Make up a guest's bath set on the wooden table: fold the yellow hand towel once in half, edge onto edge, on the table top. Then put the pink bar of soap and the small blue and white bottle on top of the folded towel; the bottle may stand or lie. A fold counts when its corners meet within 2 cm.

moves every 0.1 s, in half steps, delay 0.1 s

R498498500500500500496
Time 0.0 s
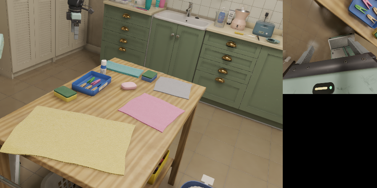C529 R425627623500600500533500406110e398515562

R497502486
R494506462498496500490
R490512431498494502500
R488518409498492504491
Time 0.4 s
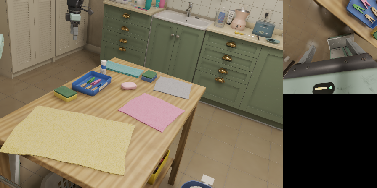C529 R424629617500600499535499406100e398513559

R487522389496492504500
R484526375496490504492
R484528365494488504500
R485528361494488504491
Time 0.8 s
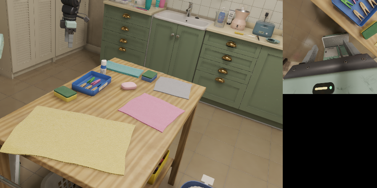C529 R422634593497600497541498409083e397508548

R483528361494488504500
R483528363496488504492
R483528363496488504500
R485528361494488504491e511496447
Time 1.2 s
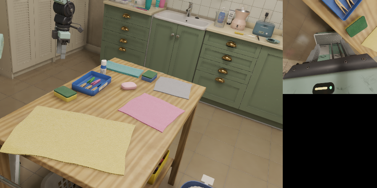C529 R419640565495600493549497413066e398505538

R483528361494488504500
R485530363494488504492
R483530363494488506500
R484532367494488508494
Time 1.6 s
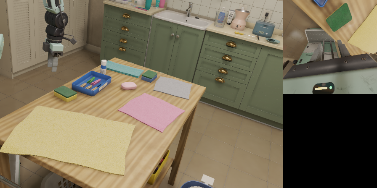C529 R415646537493599489556495418049e401506528

R486536377495490510500
R487542393496492508500
R490548411498494506500
R492554431498496500500
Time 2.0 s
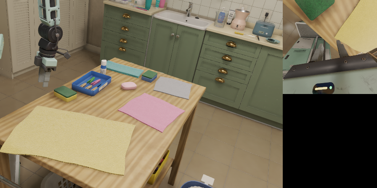C529 R413655515488598487561497421043e410512521

R495554452
R496550474498500494500
R499540488
R500528498498500494500
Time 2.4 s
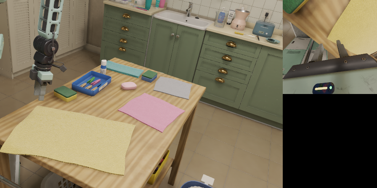C529 R412665508490599487562496421043e420523532

R500516500
hold
hold
hold
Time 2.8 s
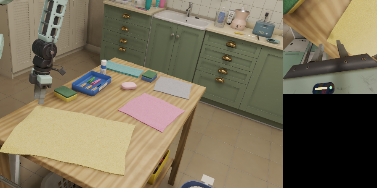C529 R412667508491599486562494421043e422527538

hold
hold
hold
R498496500
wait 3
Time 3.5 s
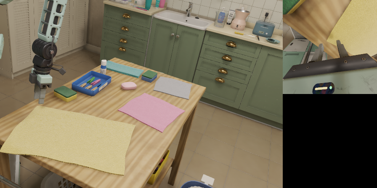C529 R412667508491599486562494421043e421527538

R498500502
R498504500
R498508500500500498500
R498510498502500496500e511522523
R498512498e511522523
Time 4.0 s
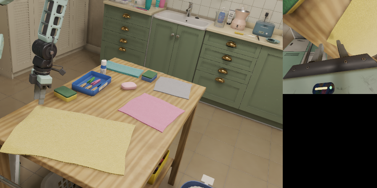C529 R412668508492599486562494421043e423529541

R500510496502500498500e511520517
R500510498502500498500e509520513
R500510498502500496500e509518513
R500512498
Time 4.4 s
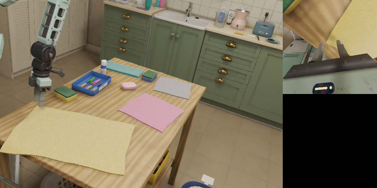C529 R412671507494599488561494421043e425533543

R498510496
R500510498500500498500
R498510500
R498512500
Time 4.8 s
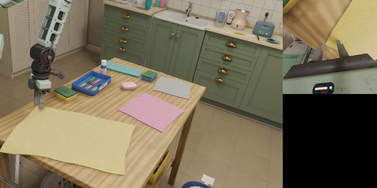C529 R412673507495599488561494421043e427537545

R498510500
R498510502
R498510502
R498498500
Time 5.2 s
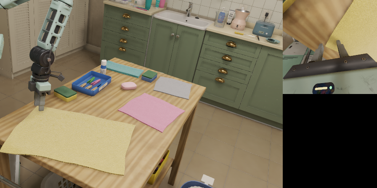C529 R412675507495599488561494421043e428539546

hold
hold
hold
hold
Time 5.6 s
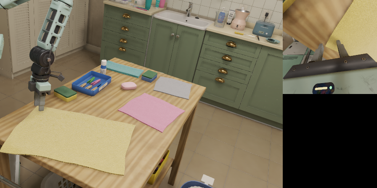C529 R412675507495599488561494421043e428539546

hold
R500500500502500500492
R502500498
R504500494
R504498492
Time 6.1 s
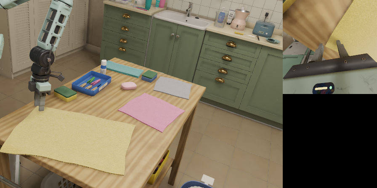C529 R413675507495599489561494421035e428538544

R507498490500500500492
R507500490
R507500490500500500492
R505500490
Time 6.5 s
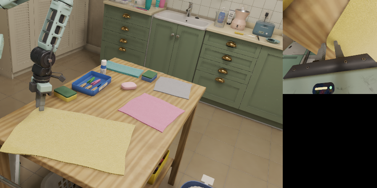C529 R414675505495599489561494421019e428538541

R502500494500500500493
R500500498
hold
R498500500500500500495
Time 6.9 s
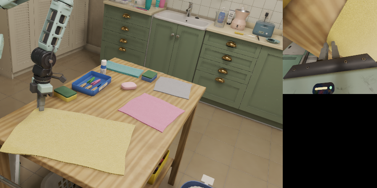C529 R415675504495599489562494421012e428537540

hold
R498500500500500500497
hold
hold
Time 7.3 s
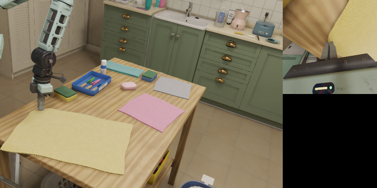C529 R415675504495599489562494421003e428537540

hold
R502488492510500499500
R507476486520500497500
R511474481522498499500
R515478483518492503500e477460384
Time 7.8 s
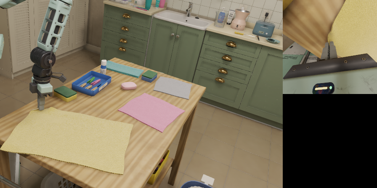C529 R416672502496600497562500421003e427531525

R519482483514488505500
R523482481510488503500
R525482480510488503500e489490477
R538480476513478509500e510508535
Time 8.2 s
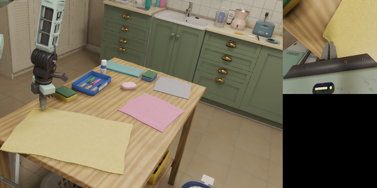C529 R421669498494600506567508426003e423526511

R552478465517468517500e525528556
R565476456513466519500
R569478450507468512500
R573484451504472506500
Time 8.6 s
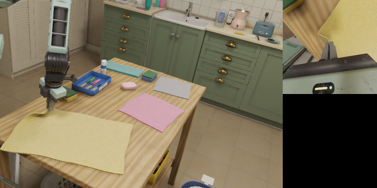C529 R432664490482598513578522442003e427532520

R575488451504474504500
R579490453502474504500
R581490455500476500500
R585492457498476498500e519534481
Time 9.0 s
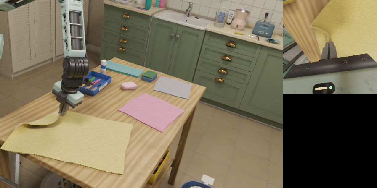C529 R448662481477597511587526458003e432540519

R585492459498476496500e517534477
R588492469499470492500e518538497
R591492482499462486500e515534509
R592494498497456480500
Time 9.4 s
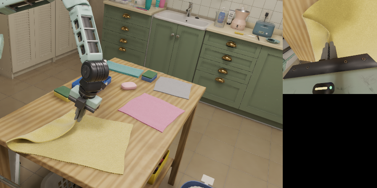C529 R465661473478597506594523475003e436547517

R590496508498456476500
R577500517498458476500
R563500518499464478500
R547502519501472482500
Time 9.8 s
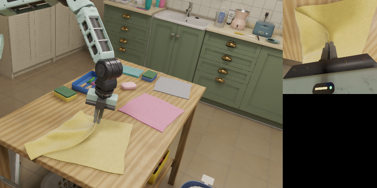C529 R482661474492600500600508504003e436549518

R535500514501478486500
R519500511501486492500
hold
hold
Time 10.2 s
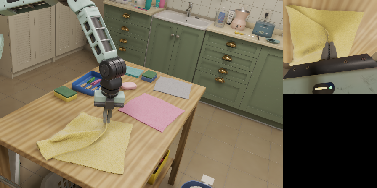C529 R489662477499600500599501517003e436549517

R498498502500500498500
hold
hold
hold
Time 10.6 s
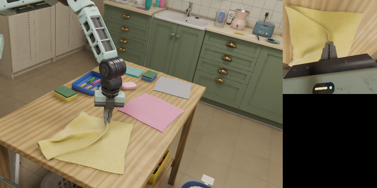C529 R489662477500600500599500517003e436548517

R506510502
R514524505
R514536505e513532491
R508534504
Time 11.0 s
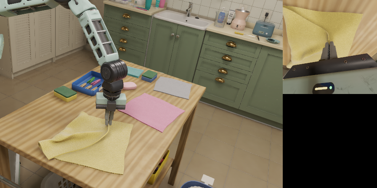C529 R491666478500600500599500517003e438553517

R504528502
R502522502500500500527
hold
R498498502500500500537
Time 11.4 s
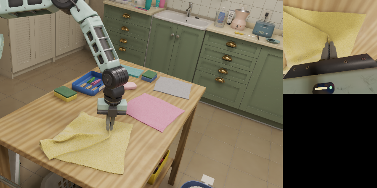C529 R492671478500600500599500517003e439557516

R496490502
R496486502500500498512
R498476500
R498468500500502500500
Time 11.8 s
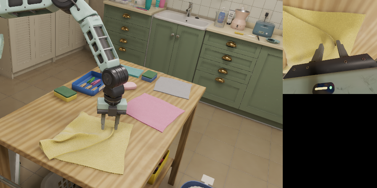C529 R492669478500600500599500517042e439555516

R496458498500516500500
R488454493500532502500
R473452478502550502500
R454458461502562502500e485466491
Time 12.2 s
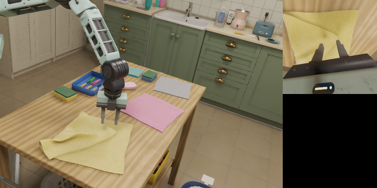C529 R490661476499600500600501497042e437550518

R437472444502572502500
R430486437502576502500
R426496437502578502500
R426498435502578502500
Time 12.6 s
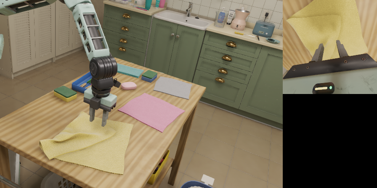C529 R477657464499600502586502448042e435545514

R426498435502578502500e494492468
R426500433502578502500
R428498433502578502500
R428498435502576502500
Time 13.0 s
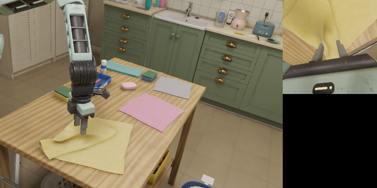C529 R463658451499600504546504411042e434544508

R434498442502570502500
R437500448502564502500
R447504455502556502500e496506466
R454506459500548502500
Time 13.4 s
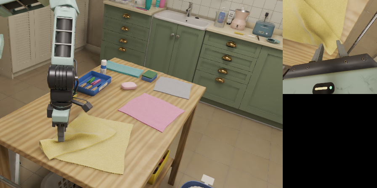C529 R450658440500600506502506400042e433546501

R464514466500532500500
R470522474500516500500
R479526485500506500500
R490522493
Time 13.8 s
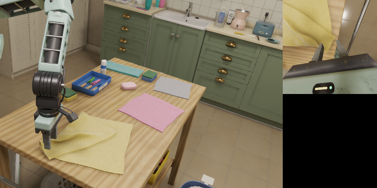C529 R445662434501600506486506401042e433549496

R496510500
hold
hold
hold
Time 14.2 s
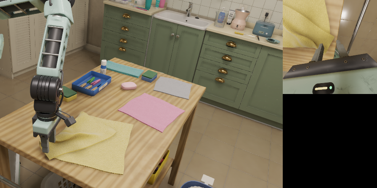C529 R444664434501600506486506401042e433550495

R500514502500502500500
R502530502500506500500
R502542502
R500536502500504500500
R498530502
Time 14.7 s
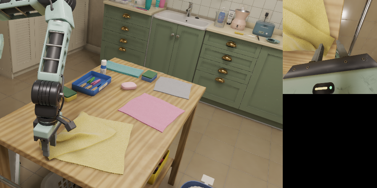C529 R445670434501600506484506402042e435555494

R500520502500500498492
R500510504
R500500506500500500500
R499496510
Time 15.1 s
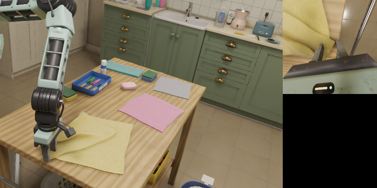C529 R445674435501600506483506402042e435557493

R499496512500500500492
R501498514
R501498516500500500492
R501498516
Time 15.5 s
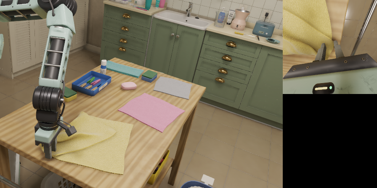C529 R445674437501600506483507402020e436556495

R499498512500500500492
R499498508
R498498504500500500503
hold
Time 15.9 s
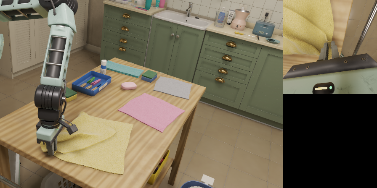C529 R446674439501600506483507402011e436556496

R498498502500500500496
hold
R498498502500500500496
R498498502500500500494
hold
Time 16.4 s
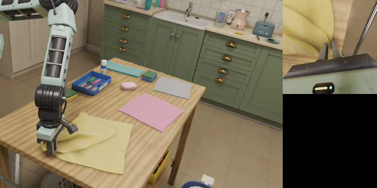C529 R446674439501600507483507402007e436556496

R498498500498500498497
R498498500498500498497
R498498502500500500500
hold
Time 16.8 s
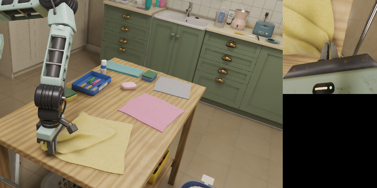C529 R446674439502600506483506402007e436555496

hold
hold
R498498500500500500497
hold
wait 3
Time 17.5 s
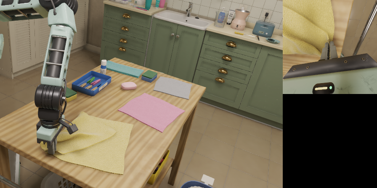C529 R446674439501600507483507402004e436556496

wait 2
R504480498498494500500
R510458495496486500500e491472509
R525434490494478498500
R537426482494472500500
R558432474494470500500
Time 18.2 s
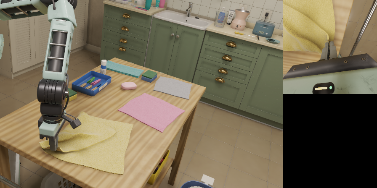C529 R449665437501600504494504400004e434550498

R572446468496468500500
R580458467496468500500
R584466469494468500500
R591476480494464498500
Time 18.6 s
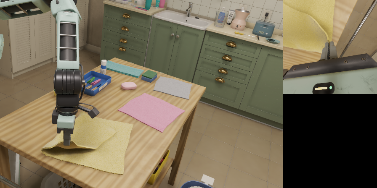C529 R464655431500600501515501401004e435553497

R597488490498458498500
R598496500500452498500
R596502504500454500500
R590512508498460498500
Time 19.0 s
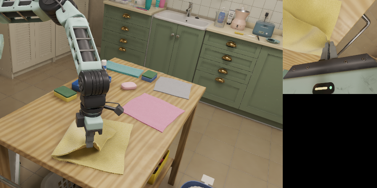C529 R483653429500600500544500410004e437564492

R582524509498468496500
R565532510496478494500
R550534509496486494500
R534528508498492494500
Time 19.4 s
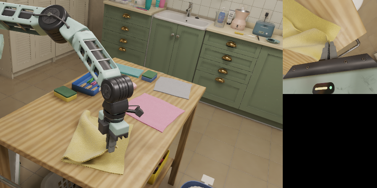C529 R499658430502600498561498420004e437577487

R522520505498494496500
R512508505
R504500502
hold
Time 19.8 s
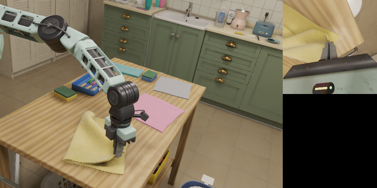C529 R503662431504600497563496423004e437582485

hold
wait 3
R498496500
hold
hold
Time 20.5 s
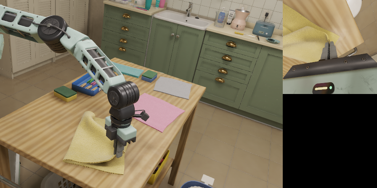C529 R503662431504600497563496423004e437582485

hold
R502510494498498496500
R509522487497498492500
R509532485497500492500
R509532489497500492500
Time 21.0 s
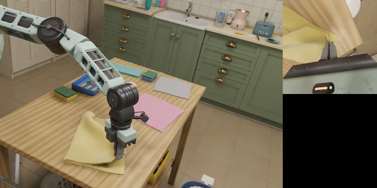C529 R504665429507600496564493423004e437585484

R504530496497500492500
R502522498496500494526
hold
R500498500498500498536
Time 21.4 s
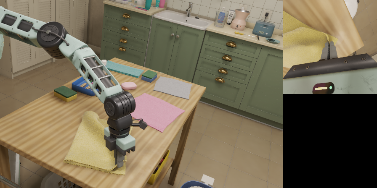C529 R505671428511599494563489423004e437587484

R498490500
R498484502500500500538
R498476500
R498468502500496500500e500476498
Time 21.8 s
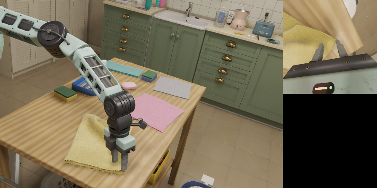C529 R506670428511599494563488423042e437585484

R496456506500484502500e498462502
R493448516500470504500
R487450543499456508500
R483458573499444510500
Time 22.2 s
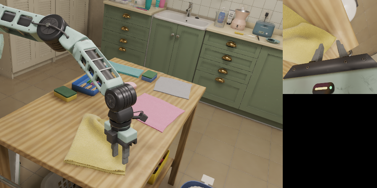C529 R505661429510599495573489433042e437576487

R478474599499432512500
R475488609501428512500
R475498615501428512500
R475498611499428512500e500450570
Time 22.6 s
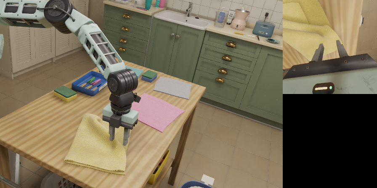C529 R501657449504600499596496472042e440563503

R476498603499434512500
R476498591499440510500
R479502581501448508500
R484506567501458508500e499492550
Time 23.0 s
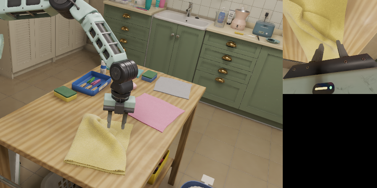C529 R497658468497600498599503517042e439556515

R487516551500474506500e503506544
R490524539500486502500e504512536
R493524524e503510516
R495518512e502508504
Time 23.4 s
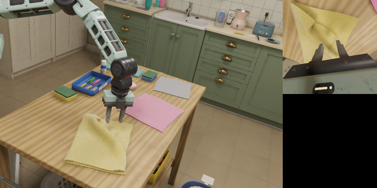C529 R495662478495600498594506533042e440557522

R498508502
R498502500
hold
hold
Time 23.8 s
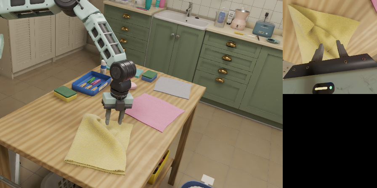C529 R495664479495600498594506533042e440558521

R502514498500498500500
R506530496500496502500
R506542496500496502500
R504538498500496500500
R502530498
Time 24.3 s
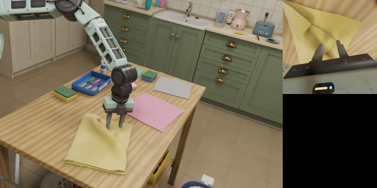C529 R497670478494600498593507535042e442565520

R498520500498498498492
R496508500
R494500500500500500500
R490496497
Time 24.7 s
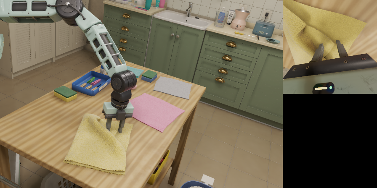C529 R497674478494600497593506536042e442567519

R486498495
R486496497500500500492
R486498495
R486496497500500500492
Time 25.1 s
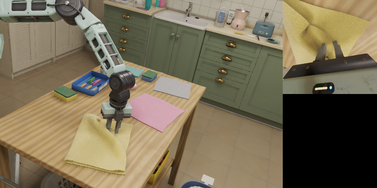C529 R495674477494600498593507536026e442565519

R486498497
R490498499500500498495
hold
hold
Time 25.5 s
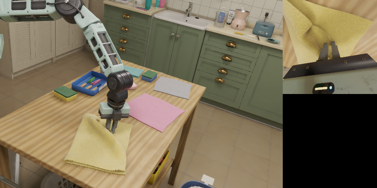C529 R493674476494600498593506536013e441564519

R498498500500500500495
hold
R498498500500500500497
hold
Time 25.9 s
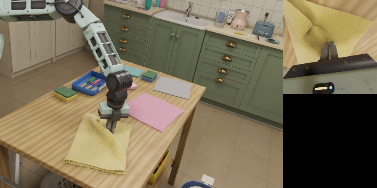C529 R493674476494600498593506536004e441564519

hold
hold
R502478504500494500497
R507458508500486498500
R517442517500480496500
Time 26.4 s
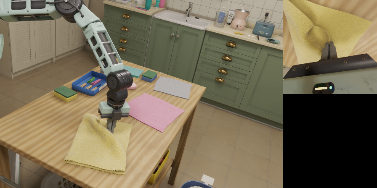C529 R494670477495600498591506540003e441562520

R524442526502478496500
R538456536502476496500e494482504
R546476541502476496500
R547492543502478496500
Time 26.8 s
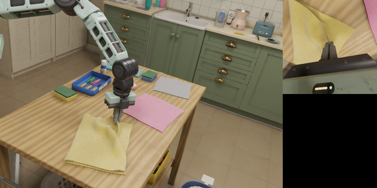C529 R501662483497600499584503554003e440558521

R542496539502480496500
R532500530502484496500
R523500523502488496500
R511498513500494498500
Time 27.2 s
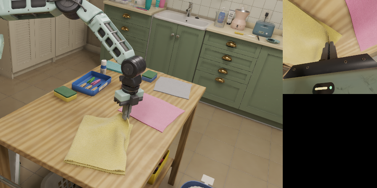C529 R508662489500600500578501563003e441562522

hold
hold
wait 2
R504512504
R510526507
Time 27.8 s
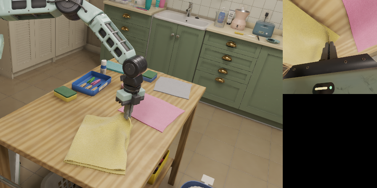C529 R509662490500600499577501564003e441563522

R511534509502498500500
R510530507502498498500
R506526504
R504520504500500498527
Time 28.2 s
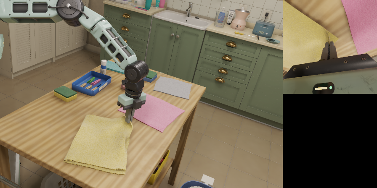C529 R511669491500600500576500564003e443570521

hold
R500498502500498500537
R498490502
R498486500500500500539
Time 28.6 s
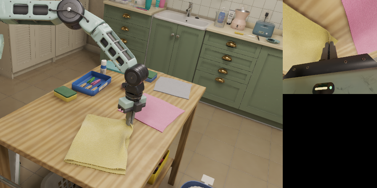C529 R512671491500600500576500565009e443571521

R498476500
R498468502
R497452510
R497442522500502500505
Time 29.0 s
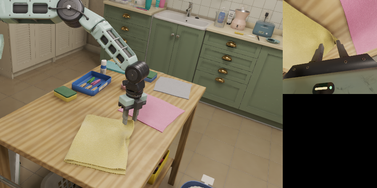C529 R512666491500600500576500565042e442567522

R495438544500518500500
R494446568500536500507
R492456590500552500500
R492466600500560500507
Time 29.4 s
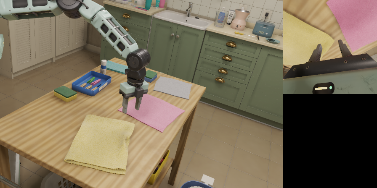C529 R511656501500600501586499552054e439559532

R493474606500564500500
R493480606500564500506
R493486606500564500500
R491490608500566502507
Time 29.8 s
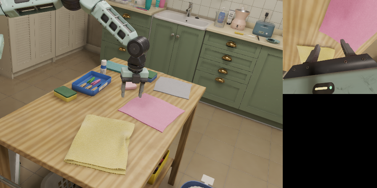C529 R511651522501600500599499510067e435557548

R491494608500566502500e480508561
R493496608500566500507
R491498606500566500500
R491500608500566500503
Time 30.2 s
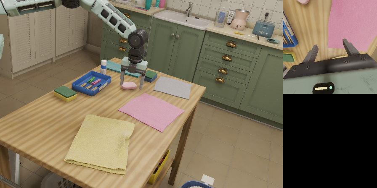C529 R510650543500600500594500465081e431560560

R493498606500564500500
R494500602500562500500
R494500596502556500500
R493500586502552500500
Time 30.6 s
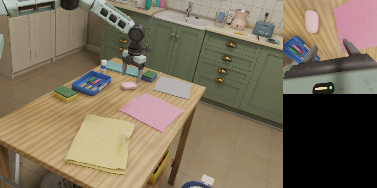C529 R509650564500600500570500429084e427565570

R493502572500544500500
R494506562500538498500
R497514550500526498500
R497518540500514500500
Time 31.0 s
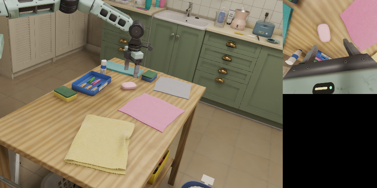C529 R508652578500600500547500412084e425570575

R498520524500506500500
R497516512
R498510504
hold
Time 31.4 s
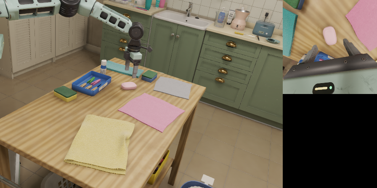C529 R508656582500600500543500410084e426573575

hold
hold
R498516498500498500500
R496536498500496500500
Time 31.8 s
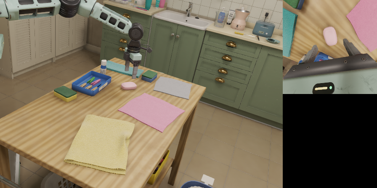C529 R508657583501600500543500410084e426574575

R496554498500496502500
R496558500502496500500
R498556498
R498548500500498500500
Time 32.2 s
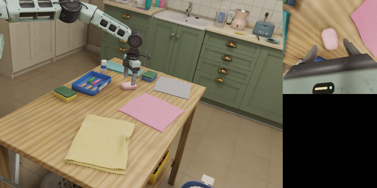C529 R508668582500600501546501411084e427581574

R498538500
R498528500
R498514500
R498504500
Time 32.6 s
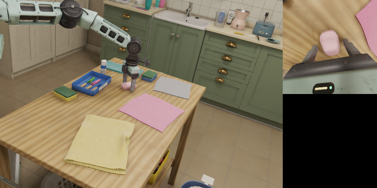C529 R508675582499600500546500411084e428586573

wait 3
R498498500500500500460
R498498500500500500460
R498498500500500500460
R498498500500500500470
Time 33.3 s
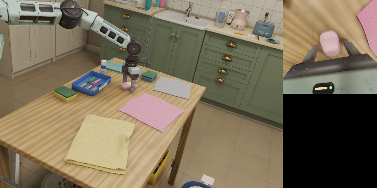C529 R508675582499600500546500411058e428586573

hold
hold
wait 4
R500488500500502498500
R500470500500504498500e498474502
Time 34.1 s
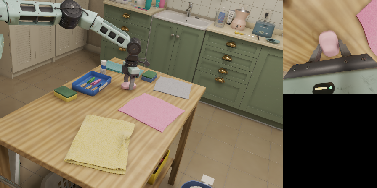C529 R508675582500600500546501411053e428586573

R498446494500508498500
R495426480500510500500
R489428449500512500500
R482450411500514500500
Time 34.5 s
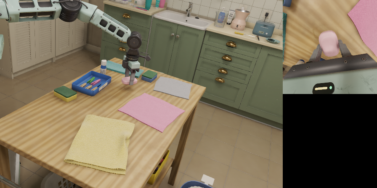C529 R507662578501600501540500408053e426575575

R477478382500516500500
R476492370498516500500
R476498368498514502500
R476500368498514502500e519470459
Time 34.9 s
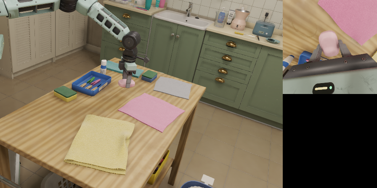C529 R502660553500600500530500405053e427565571

R476502368500516500500
R474500370500516500500
R474500368500516500500
R476500368500516500500
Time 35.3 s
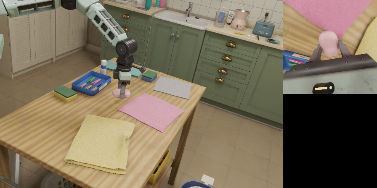C529 R498661527500600501520501402053e431561561

R476502368500516500500
R476502370498516500500
R476500372498514500500e525496427
R474500370500516500500
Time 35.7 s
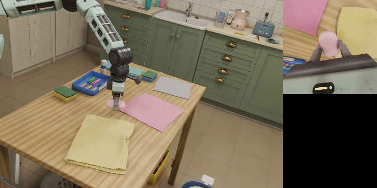C529 R493662501500600500509500400053e436560548

R474500368500516500500
R476500370500516500500
R476500372498514500500
R478500378500514500500
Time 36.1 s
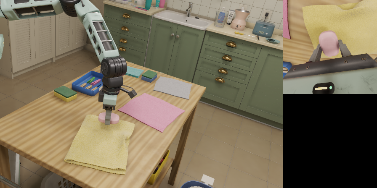C529 R488662475500600500498500400053e440562532

R479504390500514498500
R482510403500512498500
R485522425498508500500
R489534449498504500500
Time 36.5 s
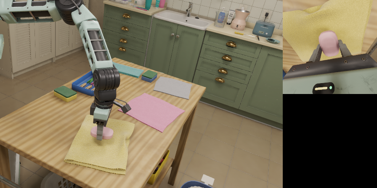C529 R485665455500600500490500400053e442567518

R492538473
R497532488
R498522498500500500523
R498512500
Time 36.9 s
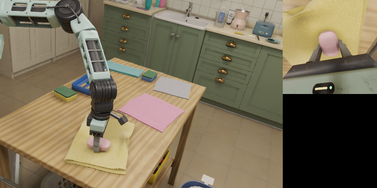C529 R484672451500600500489500401053e443572514

hold
hold
hold
hold
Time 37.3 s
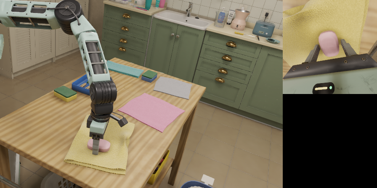C529 R484673451500600500489500401076e443573514

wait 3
R498470508e496472504
R497440516e493452518
R495416544500494498500
R489418571500488500497
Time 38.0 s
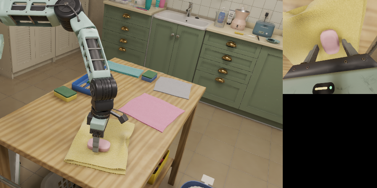C529 R484666453500600500490500401076e442565517

R487420603500480500500
R484430619500476500500
R484434631500474500500
R482438629500474502497e452434593
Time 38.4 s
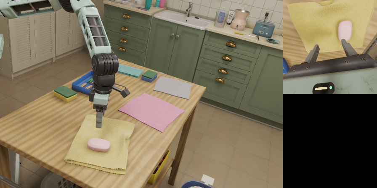C529 R482651474501600500504500400073e436550536

R483444635500474502500e446438589
R483454637500474502500
R483466641500474500500
R483478639500474500497
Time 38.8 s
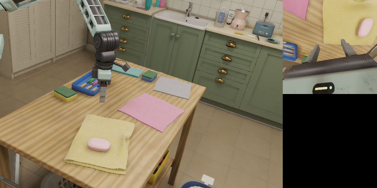C529 R479641500500600500521500402070e425539554

R483488643502472500500
R485496643502474502500
R483498643500474500500e448490565
R483498643500474500496e448492561
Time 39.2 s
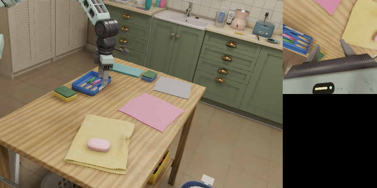C529 R477640529500600500539500408067e414536569

R483498641500474500500e448496557
R485498641500474500500
R483500641500474500500
R483498645500474500500
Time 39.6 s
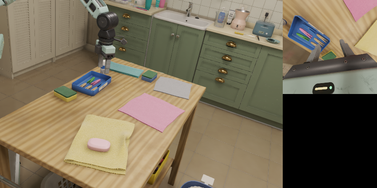C529 R474640557500600500555500416063e403536581

R483500641500474500500
R483498639502474500500
R486500627502476500500e472518532
R487500615500478500500e478520527
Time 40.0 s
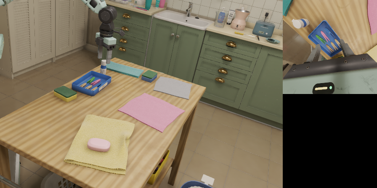C529 R472640585500600500569500428063e396540590

R488504599500482500500
R489508583500484500500
R492512566502490500500
R493518550
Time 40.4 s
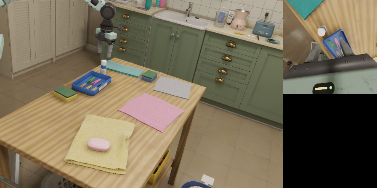C529 R470641604500600499577500437063e394546595

R496518530502498498500
R497518514
hold
R498502500
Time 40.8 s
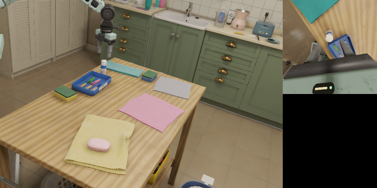C529 R469645610500600500578500438063e394549596

R498498500
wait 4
R498498498
hold
hold
hold
R500524500
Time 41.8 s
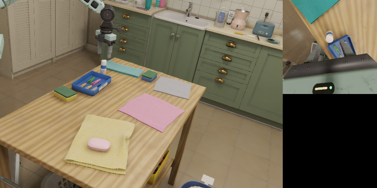C529 R469645610500600500578500438063e394549596

R500550500
R500572500498502502500
R502572500
R500574498
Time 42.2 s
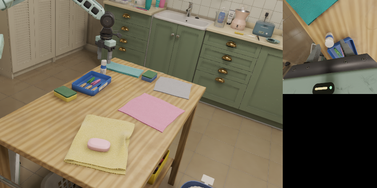C529 R470658610500600499578500437063e397557598

R498566500e518536501
R498556500e516530499
R500540500e512526501
R498522500
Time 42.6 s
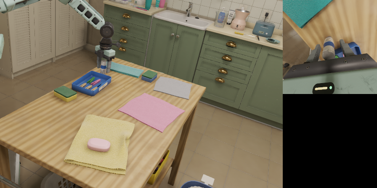C529 R470670610500600499578500437063e400564598

hold
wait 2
R498498500500500500460
R498498500500500500460
R498498500500500500460
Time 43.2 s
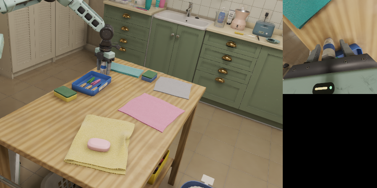C529 R470671610500600500578500437063e400565598

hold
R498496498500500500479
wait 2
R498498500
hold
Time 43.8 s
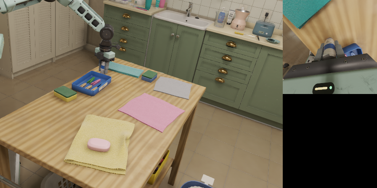C529 R470671610499600499578500437031e400564598

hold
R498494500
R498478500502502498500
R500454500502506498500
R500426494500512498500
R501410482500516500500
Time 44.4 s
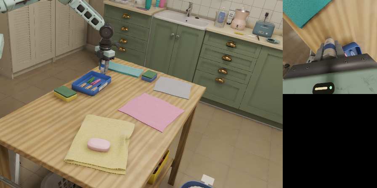C529 R470665610500600501576500435033e398559598

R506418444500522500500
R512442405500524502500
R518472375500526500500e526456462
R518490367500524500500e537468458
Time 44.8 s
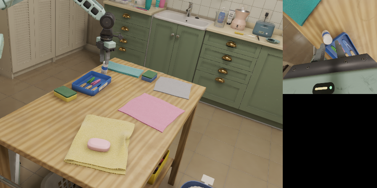C529 R472651597500600501566500425033e399549593

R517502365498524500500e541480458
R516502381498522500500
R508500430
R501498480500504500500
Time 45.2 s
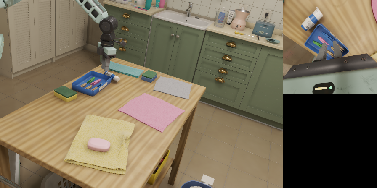C529 R475651572500600500553500415022e405545586

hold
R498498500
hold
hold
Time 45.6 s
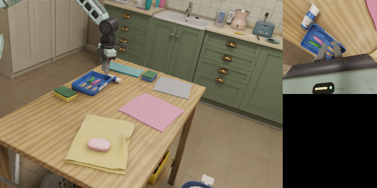C529 R475651572500600500552500415022e405546586

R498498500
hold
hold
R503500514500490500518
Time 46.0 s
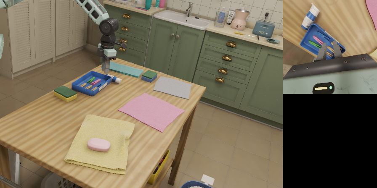C529 R475651571500600500553500415022e405546586

R510502531500480500540
R519504551500468500540
R524506560500460500540
R526508564500456500540
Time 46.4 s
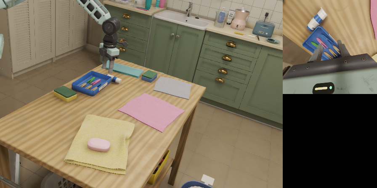C529 R479652580500600500568500427062e406549587

R524510562500456500540
R521514555500462500522
R519518547500468498500
R514520537500474498500
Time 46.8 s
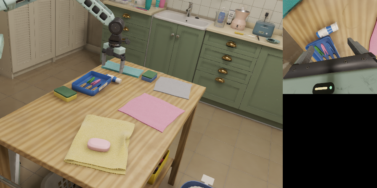C529 R484656591500600500585500448110e409556588

R510518527500478500500
R507514516500484500500
R503512510502488500500
hold
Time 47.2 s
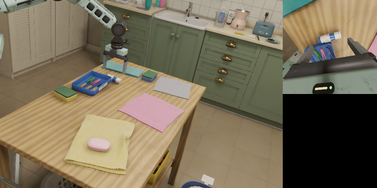C529 R486659595500600500591500459110e411560588

R500500502
hold
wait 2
R498520500
R500544500
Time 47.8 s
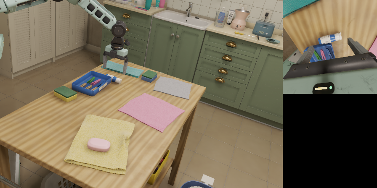C529 R486660596500600500591500460110e411561588

R498560498498500498500
R500558498e512538501
R498548500e514530497
R500536498
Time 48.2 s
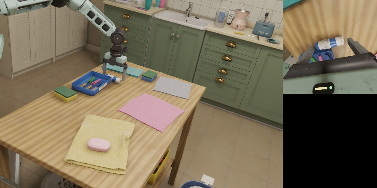C529 R486672595500600499591499460110e414568588

R498520500
hold
hold
hold
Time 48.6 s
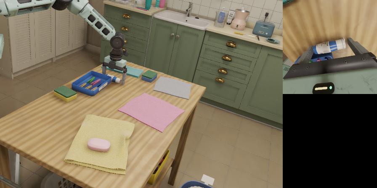C529 R486675596501600500591499460110e414570588

R498498500500500500465
hold
hold
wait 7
R498486500
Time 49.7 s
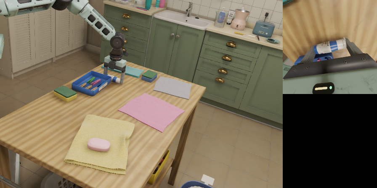C529 R486675595500600499591499460091e414570588

R498466500502498500500
R500438500502496500500
R500414498500494502500
R500408474500494502500
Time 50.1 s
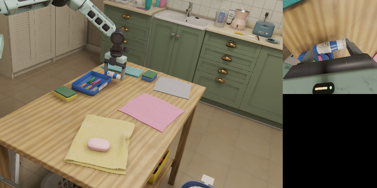C529 R486665596500600500592500462091e413563588

R500424430500492500500
R501454390500492500500
R500480370500492500500e523450451
R501496362500492500500e532462444
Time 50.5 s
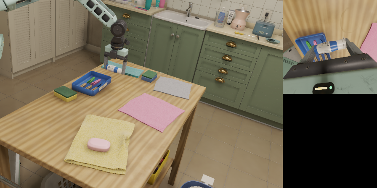C529 R487655577500600501594500467091e414551581

R499502360498490500500e536470440
R499504360498490500500
R499504364500492500500
R499504362500492500500
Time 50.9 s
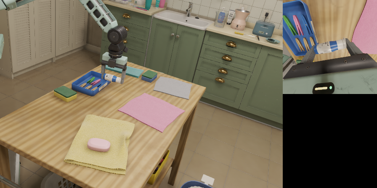C529 R487656549500600500596500473090e421546569

R499504364500492500500
R499504362498492500500e537492422
R499504360498492500500
R499502362500490500500
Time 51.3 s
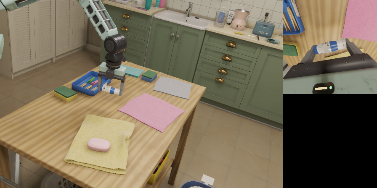C529 R487657522500600500598500479091e428544553

R499502362500490500500
R500504366500492500500
R500504370498492500500e525512413
R499512382498492498500
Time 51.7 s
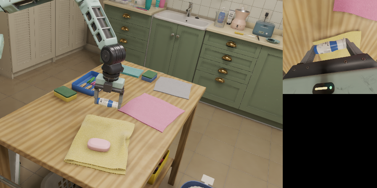C529 R487658495499600500599501485091e434547536

R498524402500494498500
R498542430
R499552458
R499550484
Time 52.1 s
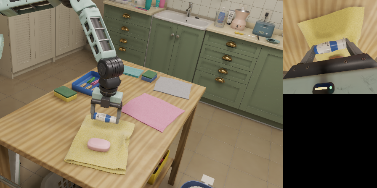C529 R487666479500600500599500488091e438553524

R498540496
R498524500500498500520
R496512500
R498502500
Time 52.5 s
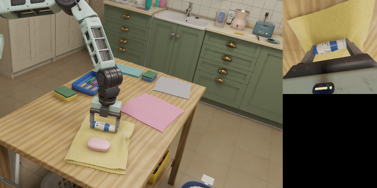C529 R487672478499600500599501489091e440558523

hold
hold
hold
hold
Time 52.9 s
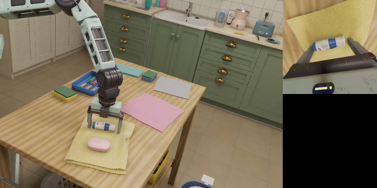C529 R487673478499600500599501489110e440558523

hold
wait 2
R496496504
hold
hold
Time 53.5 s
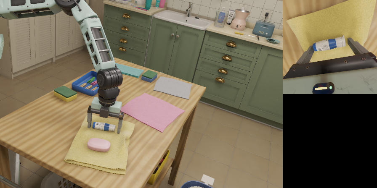C529 R486672479499600500599501489110e440558523

hold
R498476500
R498452500
R494424502
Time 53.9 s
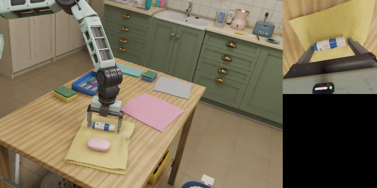C529 R486668479500600500599500489110e439555524

R486412505e473434512
R475406508
R467412510
R465426512
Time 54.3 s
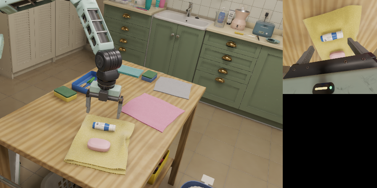C529 R483651480500600500599500488110e433542527

R467436510
R471450508
R478462507
R486476505
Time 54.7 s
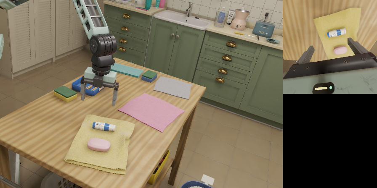C529 R477641481500600500599500488110e427533530

hold
hold
hold
R498498500
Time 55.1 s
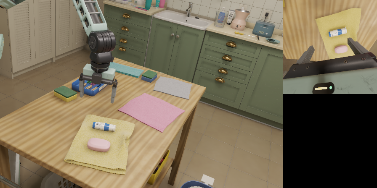C529 R477640482500600500599500489110e427532531

hold
hold
hold
hold
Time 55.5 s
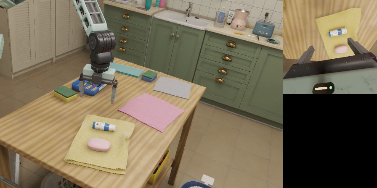C529 R477640482499600500599501489110e427532531

hold
hold
hold
hold
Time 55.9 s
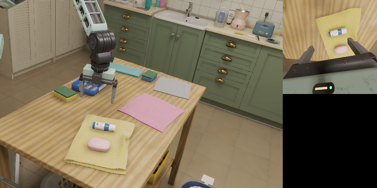C529 R477640482499600500599501489110e427532531

done
